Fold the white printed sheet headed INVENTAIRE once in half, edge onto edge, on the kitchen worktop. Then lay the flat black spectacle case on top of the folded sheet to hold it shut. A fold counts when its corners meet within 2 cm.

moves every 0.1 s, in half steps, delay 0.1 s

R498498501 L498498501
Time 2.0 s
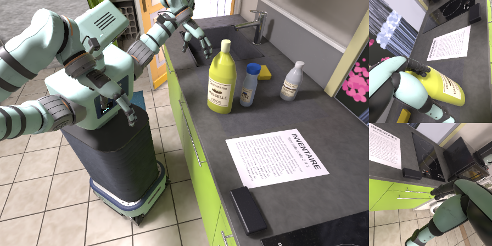C546 R456587344500600500585500447081t513490603i518589604m503590605e378573319 L506597433500600500415500553081t513510603i518411604m503410605e496579515

R499498503
R500502506504500501500
R505506515511500502500
R513514525520500503500e517498500
R520520533528500507500e520498501
R524522544537502508500e528500501
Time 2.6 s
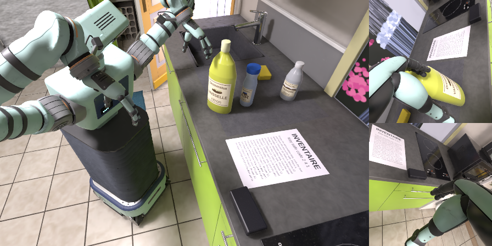C546 R458589347498600509584506447081t513490603i518589604m503590605e380573319 L506597433500600500415500553081t513510603i518411604m503410605e496579515

R526524554546504511500e533502499
R529524564554508515500e537504497
R534520573563512516500e542506498 L496496501
R539514579573518521500e546508498
R544506582580526527500e551512499
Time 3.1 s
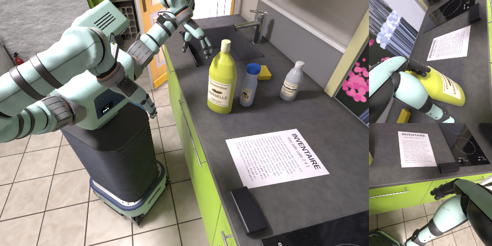C546 R467596367487580558577545455081t513490603i518589604m503590605e392573319 L506597433500600500415500553081t513510603i518411604m503410605e496579515

R552496579586534533500e555516499
R564484573591542542500e559522498
R577474562596548549500e559524500
R593466547598556554500e560528502
R611460526600562560500e561530504
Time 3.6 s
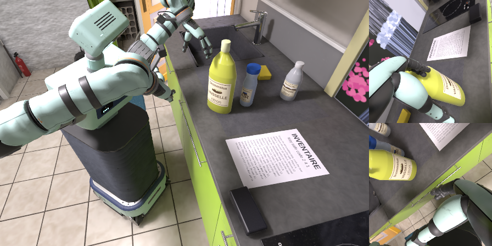C546 R486590388503506600537593494081t513490603i518589604m503590605e407578320 L506597433500600500415500553081t513510603i518411604m503410605e496579515

R626460502601566564500e560528508
R639466478600570566500e560528513
R644478457599574569500e559530515
R639494442600574571500e554526519
R628518429598574571500e551520524
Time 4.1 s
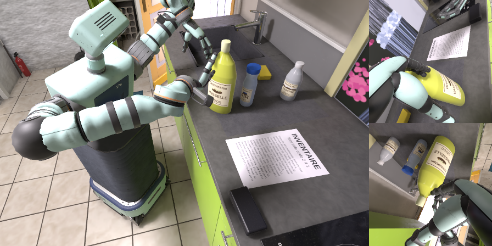C546 R525581382574453548500572569081t513490603i518589604m503590605e423585324 L506597433500600500415500553081t513510603i518411604m503410605e496579515

R611544424594572573500
R587568429589570572500
R564588437585568572500
R541598449579564567500e543518531
R521602465573560563500e539528526
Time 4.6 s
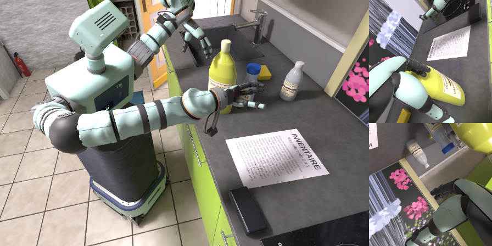C546 R551597363596504473527509596081t513490603i518589604m503590605e433588331 L506597433500600500415500553081t513510603i518411604m503410605e496579515

R505600477564556560500
R490590489554552557500
R480574499545546550500
R475560507534540543500
R476546509527532535500
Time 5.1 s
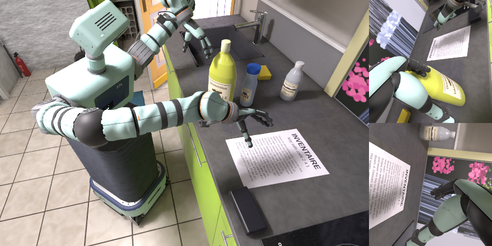C546 R550628356549574455576489564081t513490603i518589604m503590605e442592340 L506597433500600500415500553081t513510603i518411604m503410605e496579515

R477534508520524527500
R481524507514518521500
R485512505507512514500
R491504503505506507500
hold
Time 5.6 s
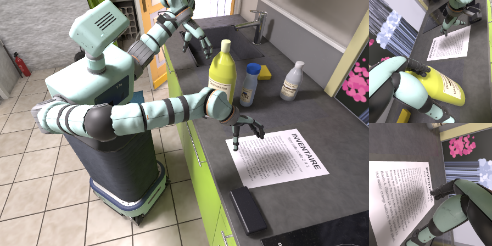C546 R546636359525588459587498548081t513490603i518589604m503590605e445593343 L506597433500600500415500553081t513510603i518411604m503410605e496579515

hold
hold
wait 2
R494494500
R494492500
hold
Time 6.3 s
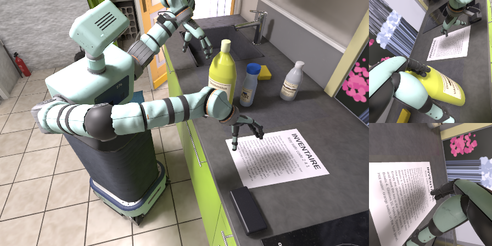C546 R545636359524588460588498548081t513490603i518589604m503590605e445593343 L506597433500600500415500553081t513510603i518411604m503410605e496579515

R496496499
hold
R496498499
R507522508
R524556519
R533572526499500498500
R531574527
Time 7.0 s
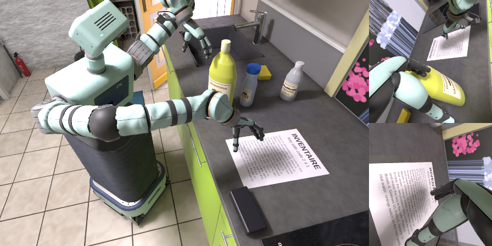C546 R548642361524589460588498548081t513490603i518589604m503590605e447597345 L506597433500600500415500553081t513510603i518411604m503410605e496579515

R522564520
R510548511
R498532507
R491520503
R476508511
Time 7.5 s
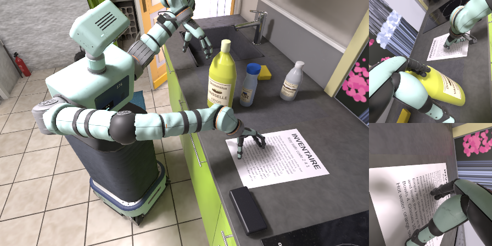C546 R553659366524588460588498548081t513490603i518589604m503590605e453607351 L506597433500600500415500553081t513510603i518411604m503410605e496579515

R459502521
R444500528
R439500530t503499500e480454486
R437500531i502499500e481458490
R437500531t504499500
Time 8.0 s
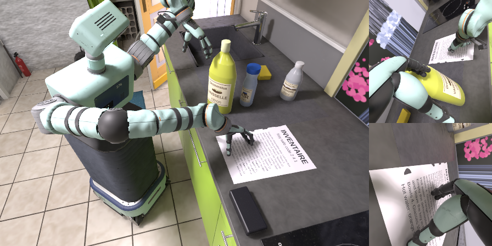C546 R542659372525588459588497548081t511490603i517590604m503590605e448596346 L506597433500600500415500553081t513510603i518411604m503410605e496579515

R439500530t504499500
R444498528i502499501
R459484521t504500500
R476466511t504500500
R489456498503508503500t501500500i500499500
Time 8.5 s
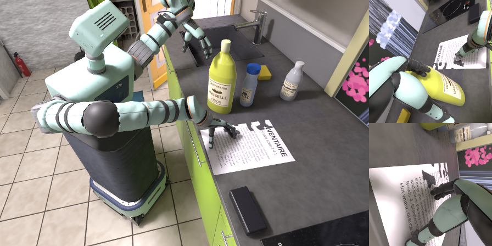C546 R529658379525588460588497548081t514489603i519589604m503590605e444590344 L506597433500600500415500553081t513510603i518411604m503410605e496579515

R496454489508518504500t498500500i499500500
R498458484512526504500
R499464479515530505500
R498466477515532505500
R498466477515532505500e495484510
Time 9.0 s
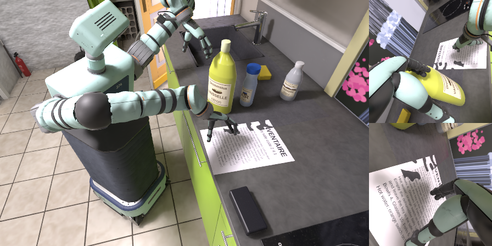C546 R528647376513593465596497528081t513489603i518589604m503590605e441584345 L506597433500600500415500553081t513510603i518411604m503410605e496579515

R496476484511522502500
R497488492504510501500
hold
hold
R525512504
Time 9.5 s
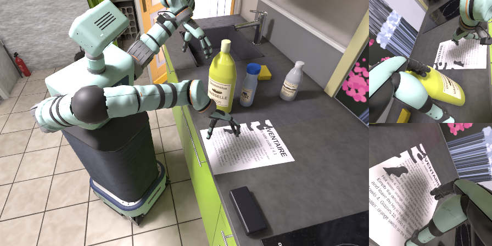C546 R528644373506595470599498514081t513489603i518589604m503590605e440582346 L506597433500600500415500553081t513510603i518411604m503410605e496579515

R554524508
R567530510
R567530508
R562528508499498498500
R553528506
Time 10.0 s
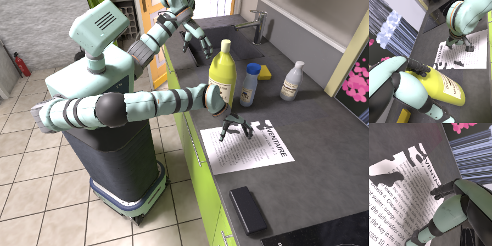C546 R544651375505595470599499514081t513489603i518589604m503590605e452597356 L507597433500600500415500553081t513510603i518411604m503410605e496579515

R534526505
R514524503
R503522501
R497520499
R496512499
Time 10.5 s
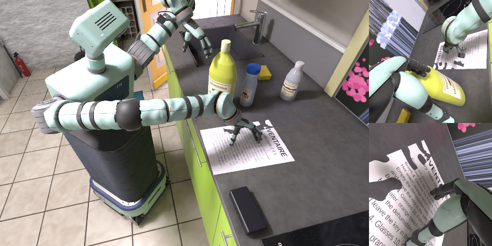C546 R551658376506595469599498515081t513489603i518589604m503590605e456604361 L506597433500600500415500553081t513510603i518411604m503410605e496579515

R496502499500500500500
hold
hold
Rt501502501i500498501m500497500
Rt501513503i500492502m500495500
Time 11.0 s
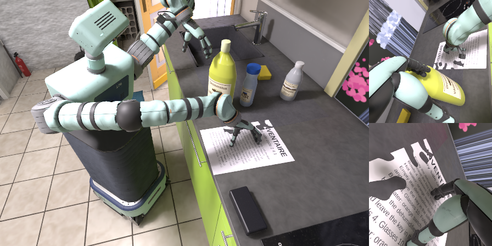C546 R551659376506595469599498515081t512490603i517589604m503589605e456605361 L506597433500600500415500553081t513510603i518411604m503410605e496579515

Rt501528504i500482504m500490501
Rt502539503i500474504m500487501
Rt503537500i500475502m500487500
Rt504534494i500476499m500488499
Rt505527490i500476495m500488498
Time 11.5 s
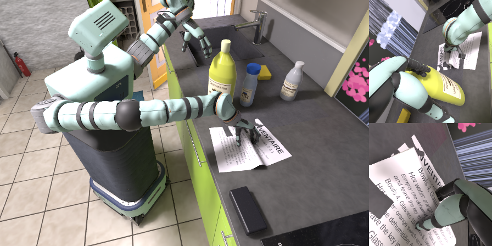C546 R551658376507595470599497515030t512528606i516569608m503573606e456605361 L506597433500600500415500553081t513510603i518411604m503410605e496579515

Rt504523485i501470489m500477495
Rt502512492i501473491m500476496
Rt499497501i501488497m500485499
Rt499492504i501494500m500497502
Rt498490504i501496500
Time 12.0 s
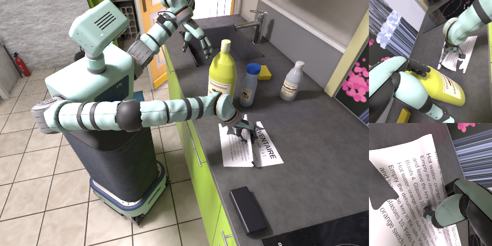C546 R551659376507595470599497515000t515540600i517551604m503551604e456605361 L506597433500600500415500553081t513510603i518411604m503410605e496579515

Rt499493503
Rt499495502i501499500
Rt500496502i501500501
hold
Rt500497501i500501501
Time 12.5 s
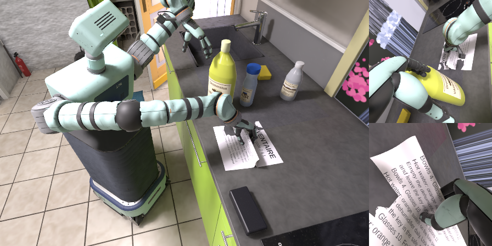C546 R551659376507595470599497515007t513531603i517550604m503551604e456605361 L506597433500600500415500553081t513510603i518411604m503410605e496579515

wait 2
R496506499t500498500
R496502499t500496501i501504501m500503501
R497500497507500502500t500494501i501506501m500505501
R497494497518500504500t500497501i501504501m500502501
R496490495525498504500t500497500i501505501m500501500
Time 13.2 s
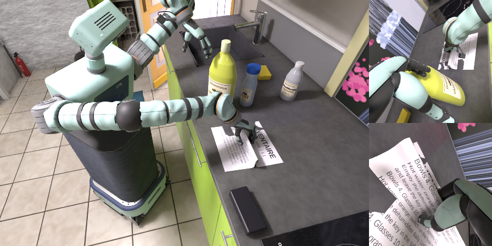C546 R551659376507596472599498515013t513527604i517550605m503553605e456605360 L506597433500600500415500553081t513510603i518411604m503410605e496579515

R496486495527498503500t500501500i500501500m500499500
R494484496527500505500i500499500m500498500
R494486496529500504500t500503500m500499500
R497486497520500501500t500506498i500496499m500498499
R496488499509500501500t501511497i500493498m500497499
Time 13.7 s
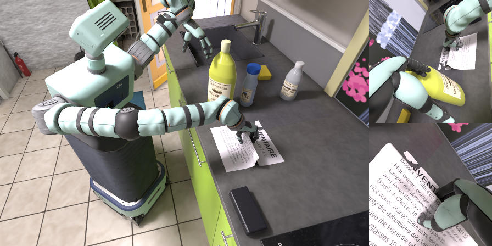C546 R551656376502600499599498515014t513526605i518554605m503553605e455609355 L506596433500600500415500553081t513510603i518411604m503410605e496579515

R496488499t501510497i500493498m500496499
R496490499
R494492500t500504499
R494492500i499498499
R496490499t500503499
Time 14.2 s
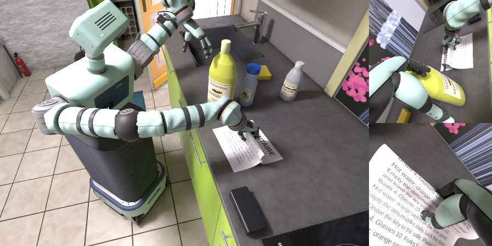C546 R551654376502600501599498515000t514535602i518547604m503549604e455609355 L506597433500600500415500553081t513510603i518411604m503410605e496579515

R496488499i500497499m500499499
R496472501
R496448499
R494436500499500498500m500499500
R494432500501500496500e497468514
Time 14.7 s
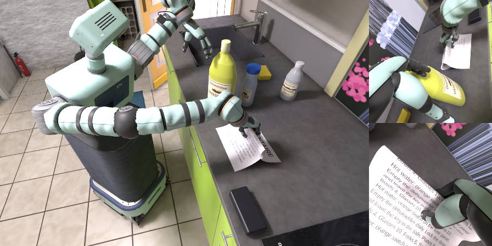C546 R551646376502600500599498515000t514536602i518547604m503549604e455605357 L506597433500600500415500553081t513510603i518411604m503410605e496579515

R494432500502502489500e490464495
R492430501504504482500t500503499
R489432500505506477500
R491432499505506473500
R492452501505504479500
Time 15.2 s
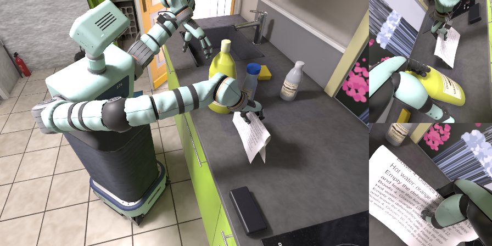C546 R550627376517598503598483511000t514536602i518547604m503548604e448593350 L506597433500600500415500553081t513510603i518411604m503410605e496579515

R494480502
hold
hold
hold
L496496499
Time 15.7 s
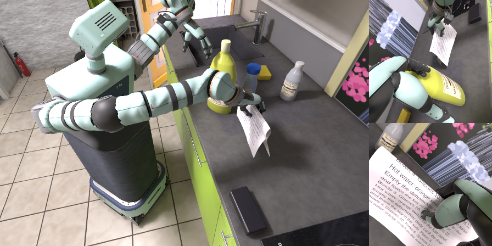C546 R551623377523597504597476510000t514536602i518547604m503548604e447592349 L507597433500600500415500553081t513510603i518411604m503410605e496579515

hold
hold
R496498499
hold
hold
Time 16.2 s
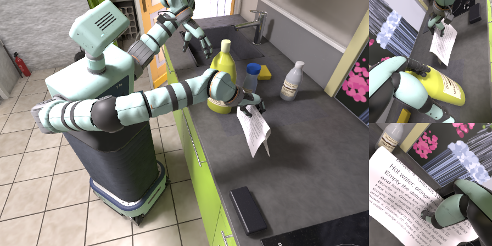C546 R550623376523597504597476510000t514536602i518547604m503548604e447592349 L506597433500600500415500553081t513510603i518411604m503410605e496579515

hold
R499502498503502484500
R504510499508506468500
R502514499508506463500
R500516500509504465500
R499524503509504467500
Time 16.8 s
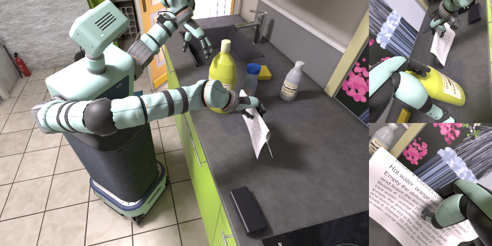C546 R552626376544589507589455505000t514536602i518547604m503548604e443590343 L506597433500600500415500553081t513510603i518411604m503410605e496579515

R495532504509504467500
R487544498508502468500e499606443
R478556493505502473500e492614448
R469556492503502480500e487602458
R465552491503500486500e482584466
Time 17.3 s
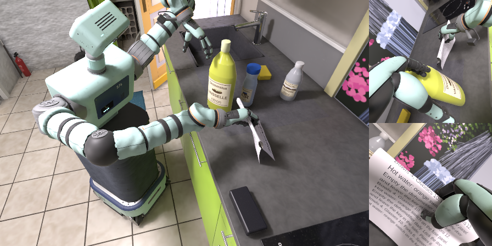C546 R550638377567574512574433499000t514536602i518547604m503548604e441614329 L506597433500600500415500553081t513510603i518411604m503410605e496579515

R464548494501500491500e480564473
R464546494
R466542493
R470534494
R479520495t500501500i499498500
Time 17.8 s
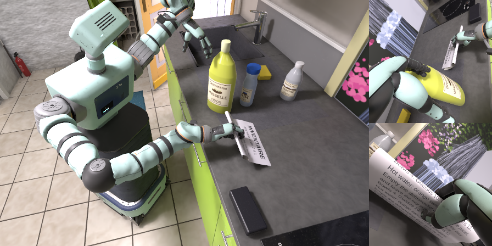C546 R541651375570570512571429498000t514536602i518547604m503548604e436627323 L506597433500600500415500553081t513510603i518411604m503410605e496579515

R486508497501500497500t499494502i500503501m500503501
R491500499t499489502i500507501m500506501
R493496498500500500500t499490502i500506501m500504501
R494494500t500489501i500508501m500507501
R492494501t500496500i500503500m500502500
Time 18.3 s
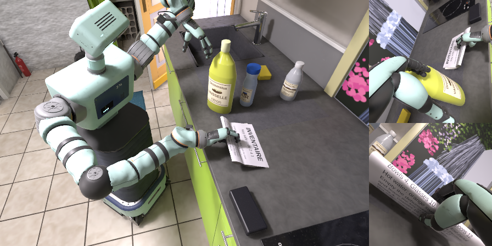C546 R538653374571569512570429498012t513528604i518552605m503553605e434629322 L506597433500600500415500553081t513510603i518411604m503410605e496579515

R489494498t500492500i500507500m500507500
R482494496t500498500i500501500m500502500
R466494495t500493500i500506500m500507500
R450496492t500498500i500502500m500502500e470494477
R441496489t500493500i500507500m500507500
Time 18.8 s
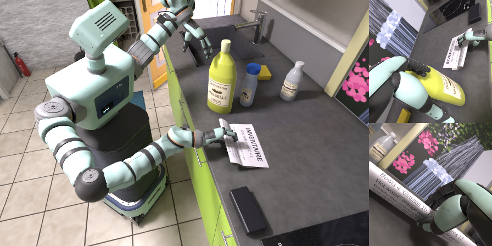C546 R534653374571569512570429498026t513520604i518558605m503559605e431629319 L506597433500600500415500553081t513510603i518411604m503410605e496579515

R439492490t500498500i500502500m500502500
R446480492500500506500t500493500i500507500m500507500
R457464494498500511500t500498500i500502500m500502500
R467444497495500517500t500493500i500507500m500507500
R476434498497500520500t500493500i500506500m500506500e487406498
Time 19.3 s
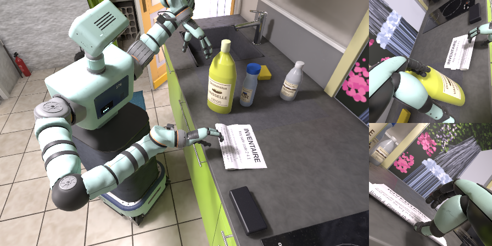C546 R520649371568572512573431499040t512513604i518566605m503566605e422623312 L506597433500600500415500553081t513510603i518411604m503410605e496579515

R487454498498500513500t500494500e492434503
R494482500
R498496501501500502500
hold
hold
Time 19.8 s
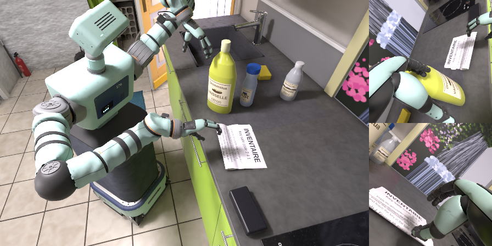C546 R517640371561579511579439499052t512507604i518572605m503572605e420610313 L506597433500600500415500553081t513510603i518411604m503410605e496579515

hold
hold
hold
R500498500
hold
hold
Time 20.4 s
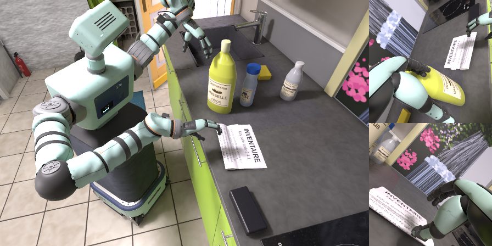C546 R517640371561579511579439499052t512507604i518572605m503572605e420610313 L506597433500600500415500553081t513510603i518411604m503410605e496579515

hold
R508496469488498508500t500498500i500503500m500502500
R521494439476496517500
R522492431473496520500t500495500i500504500m500504500
R521492429472498523500t500498500i500501500m500502500
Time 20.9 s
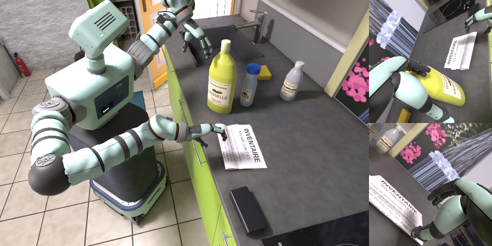C546 R520640362554584502584446508056t512505604i518574605m503574605e419605313 L506597433500600500415500553081t513510603i518411604m503410605e496579515

R521492429472498523500t500495500i500504500m500505500e506436530
R522492431473498520500t500498500i500502500m500502500e512440534
R522492431473498520500t500494500i500506500m500506500
R524496430471498521500t500498500i500502500m500502500
R523492428471498521500t500494500i500506500m500506500
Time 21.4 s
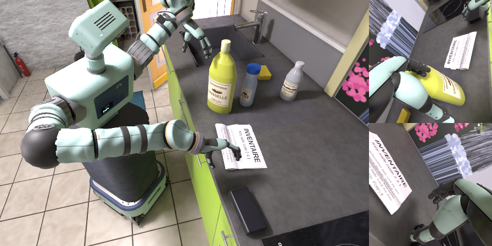C546 R527640339534591478593471522069t512499604i518580605m503580605e422586323 L506597433500600500415500553081t513510603i518411604m503410605e496579515

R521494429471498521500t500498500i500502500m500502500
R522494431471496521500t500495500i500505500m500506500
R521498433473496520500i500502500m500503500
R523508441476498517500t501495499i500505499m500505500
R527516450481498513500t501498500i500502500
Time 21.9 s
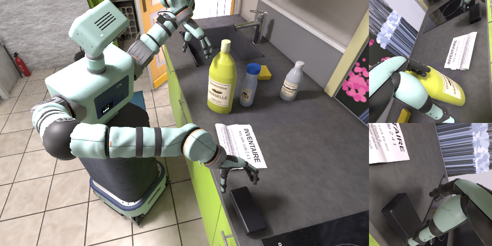C546 R534640320518588457596495529080t512493604i518585605m503585605e431591327 L506597433500600500415500553081t513510603i518411604m503410605e496579515

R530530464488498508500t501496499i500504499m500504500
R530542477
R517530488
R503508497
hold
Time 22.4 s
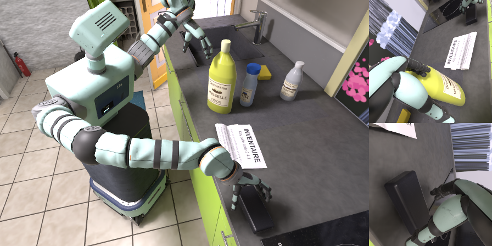C546 R540647313514587452595500530081t513489603i518589604m503589605e439600330 L507597433500600500415500553081t513510603i518411604m503410605e496579515

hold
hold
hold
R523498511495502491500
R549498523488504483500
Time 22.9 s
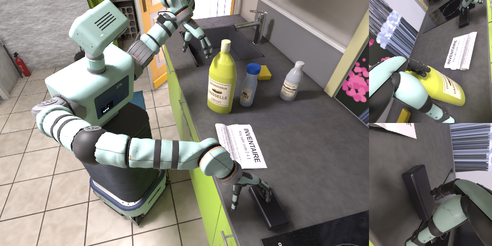C546 R541647313515586452596499530081t513489603i518589604m503589605e439600330 L506597433500600500415500553081t513510603i518411604m503410605e496579515

R557500529485506482500
R554500527487506481500
R531498516
R506496506496500495500
hold
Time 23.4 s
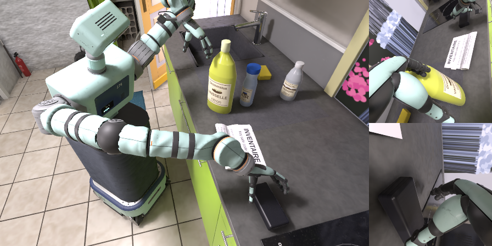C546 R554648319524579443596490526081t513489603i518589604m503589605e448605341 L507597433500600500415500553081t513510603i518411604m503410605e496579515

hold
hold
hold
hold
R492496501e502496506
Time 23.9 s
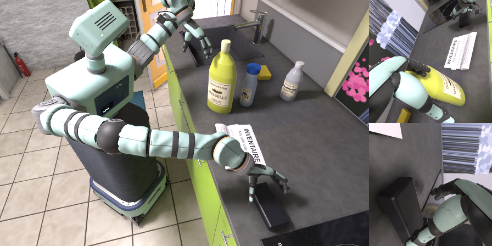C546 R554648319524578443596490527081t513489603i518589604m503589605e448605341 L506597433500600500415500553081t513510603i518411604m503410605e496579515

R492496501e502498506
hold
hold
hold
R499516504t500503501i500498501m501499500
R500534506500498500500t500508502i499495501m501498500
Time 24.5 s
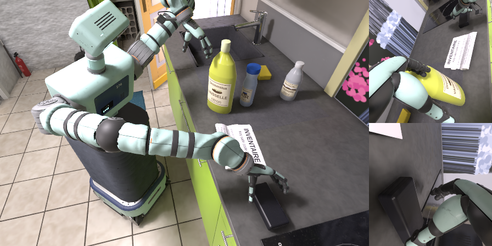C546 R554647319524578443596490527081t513489603i518589604m503589605e448604342 L506597433500600500415500553081t513510603i518411604m503410605e496579515

R499540504t500501500i500499500m501500500
R497536503t500509502i500494502m500495500
R494522502t499499500i500501500m500498500
hold
hold
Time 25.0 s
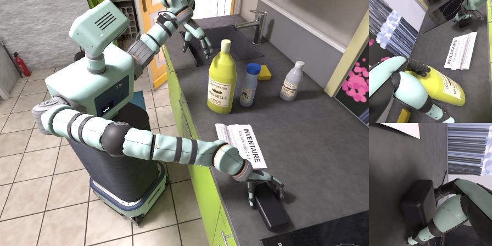C546 R555657320525578443596490528077t513495605i518585606m504586605e450609343 L506597433500600500415500553081t513510603i518411604m503410605e496579515

Rt500502500i500499500m500497500
Rt500509500i500494500m500492500
Rt500512500i500491500m500488500
Rt500510500m500488500
Rt500508500i500492499m500495500
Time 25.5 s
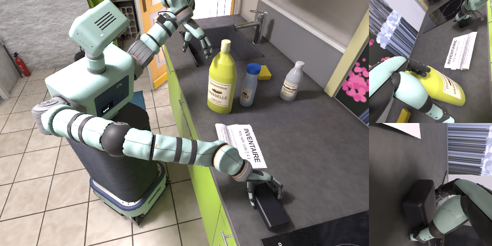C546 R555657320525578443596490528060t513504605i518577606m504575605e450609343 L506597433500600500415500553081t513510603i518411604m503410605e496579515

Rt500499500i500501500m499500500
Rt500507500i500499500m500498500
Rt501516499i500494500m500495499
Rt501522498i500488500m500492499
Rt501520498
Rt501521498i500487500m500490499
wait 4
R494496500
hold
R494496500
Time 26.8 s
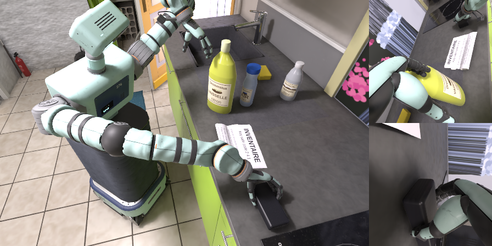C546 R555657320525578443596490528055t513506605i518574606m504574605e450609343 L506597433500600500415500553081t513510603i518411604m503410605e496579515

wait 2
R494464500
R492434503
R490430519
R486446539500504500500
R481468564500508500500e496448525
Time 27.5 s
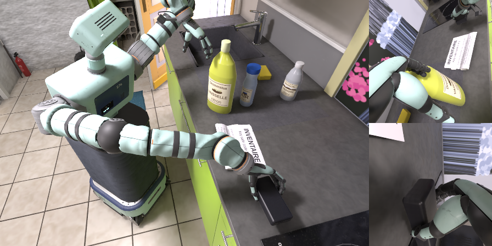C546 R554647321525578443596490528055t513506605i518573606m504574605e448604342 L506597433500600500415500553081t513510603i518411604m503410605e496579515

R475486585500508500500e499444534
R472494595500510500500e502450542
R474498599500510500500e504464547
R474498599502510499500e511472554
R474498599502510499500e511478555
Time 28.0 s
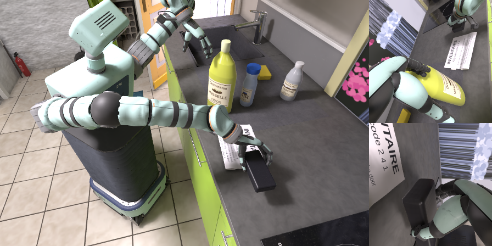C546 R548644347520578441598490519055t513506605i518573606m504574605e447587355 L506597433500600500415500553081t513510603i518411604m503410605e496579515

R476494598500510500500e511482562
R474496599500510500500e513488566
R474498599500512500500
R477496591500510500500e513508548
R485496554e511514519
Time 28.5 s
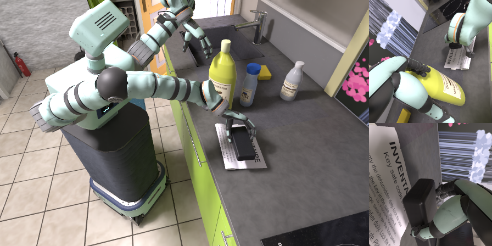C546 R542643374514578439599489509055t513506605i518573606m504574605e449583371 L506597433500600500415500553081t513510603i518411604m503410605e496579515

R493498515503502501500t500522497i499489500
hold
R497496497500500500500
hold
hold
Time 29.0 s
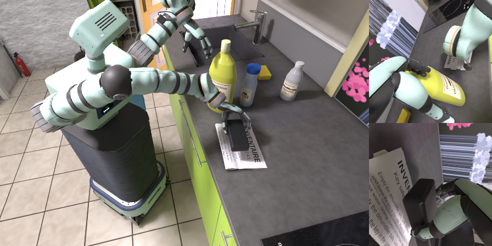C546 R541644378512578439599490507055t513506605i517574606m504574605e450583371 L506597433500600500415500553081t513510603i518411604m503410605e496579515

R498494501
hold
hold
R497496499
hold
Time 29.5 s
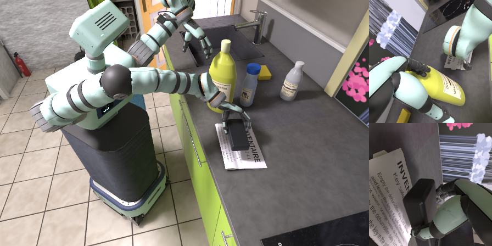C546 R541643378512578439599490507055t513506605i517574606m504574605e450583372 L506597433500600500415500553081t513510603i518411604m503410605e496579515

hold
Rt499521497m501491499e505512490
Re509526471
Re515542459
Re512546455
R497498499e513546464 Le501500497
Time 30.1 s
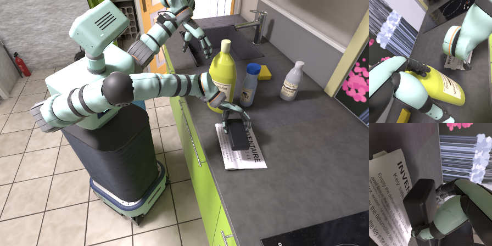C546 R541643378512578439599490507055t512506604i517574606m504574605e452590364 L506597433500600500415500553081t513510603i518411604m503410605e496579515

R496514499e510544475
R496534499e509534490
R498542501
R498538501
R496532499
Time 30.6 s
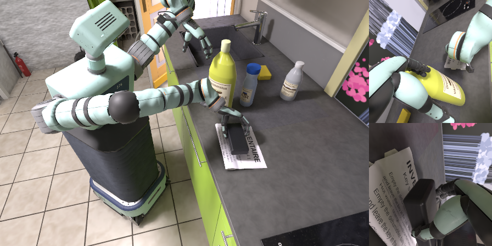C546 R541651378512578439599490507055t512506604i517574606m504574605e454598361 L506597433500600500415500553081t513510603i518411604m503410605e496579515

R496528499
R496516499
hold
hold
Rt501521498m500491499
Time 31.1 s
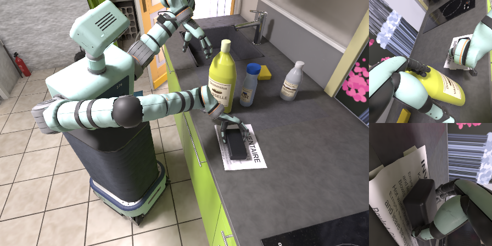C546 R541657378512578439599490507056t512505605i518574606m504574606e455601361 L506597433500600500415500553081t513510603i518411604m503410605e496579515

Rt501510500i500495500m500496500
Rt500499500i500501500m500500501
Rm500501500
Rt500499500i500502500m500502500
Rt500499500i500502500m500502499
Rt500497500i500504500m500503500
Rt500490500i500508500m500508500
Ri500508500
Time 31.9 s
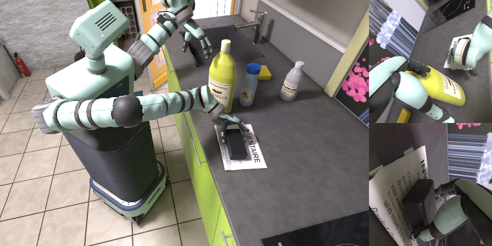C546 R541657378512578439599490507067t512500605i518580606m504579606e455601361 L506597433500600500415500553081t513510603i518411604m503410605e496579515

Rt501494500
Rt501498500
R497482499t501498500i500501500m499502500
R497456499m499502500
R492440496t500498499i500502499m499503499
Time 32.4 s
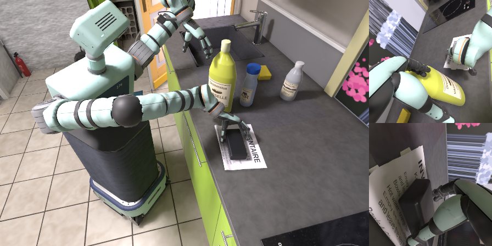C546 R541652378512578439599490507080t513493604i518585606m504585606e454599361 L506597433500600500415500553081t513510603i518411604m503410605e496579515

R487436488t500499500i500501500m500501500
R481432477t500498500i500503499m500503500e480462480
R474430463t500501500i500502499m500499500e472458470
R467428456t500498500i500503499m500503500e464458460
R466430453
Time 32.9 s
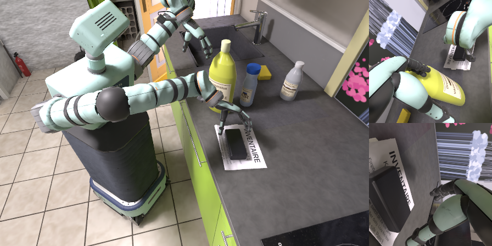C546 R536635371513578439599489507081t513491604i518587605m503587605e447587353 L506597433500600500415500553081t513510603i518411604m503410605e496579515

R475446464
R486476486m500501500
hold
hold
hold
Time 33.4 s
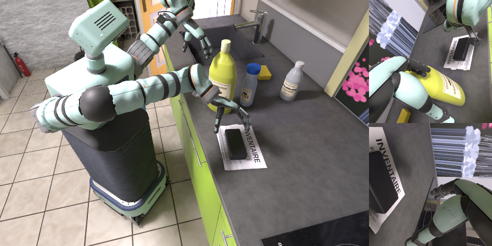C546 R533628366512578439599490507081t513490603i518589604m503590605e443584349 L507597433500600500415500553081t513510603i518411604m503410605e496579515

hold
hold
R495498498
hold
hold
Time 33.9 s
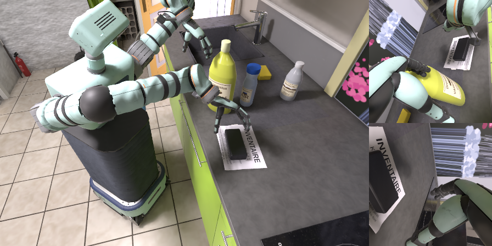C546 R533628366512578439599490507081t513490603i518589604m503590605e443584349 L506597433500600500415500553081t513510603i518411604m503410605e496579515

R497496499
hold
hold
hold
hold
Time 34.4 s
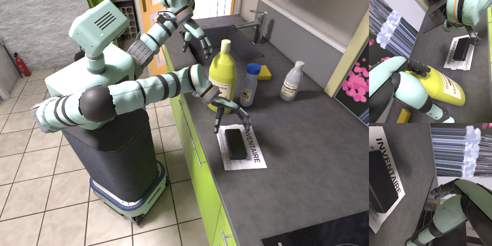C546 R533628366512578439599490507081t513490603i518589604m503590605e443584349 L506597433500600500415500553081t513510603i518411604m503410605e496579515

hold
hold
hold
hold
hold
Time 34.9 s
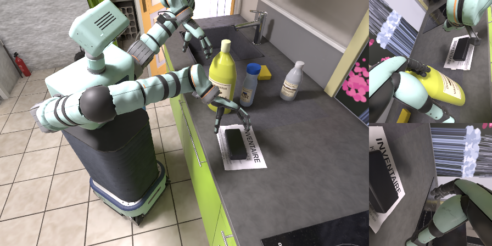C546 R533628366512578439599490507081t513490603i518589604m503590605e443584349 L506597433500600500415500553081t513510603i518411604m503410605e496579515

done
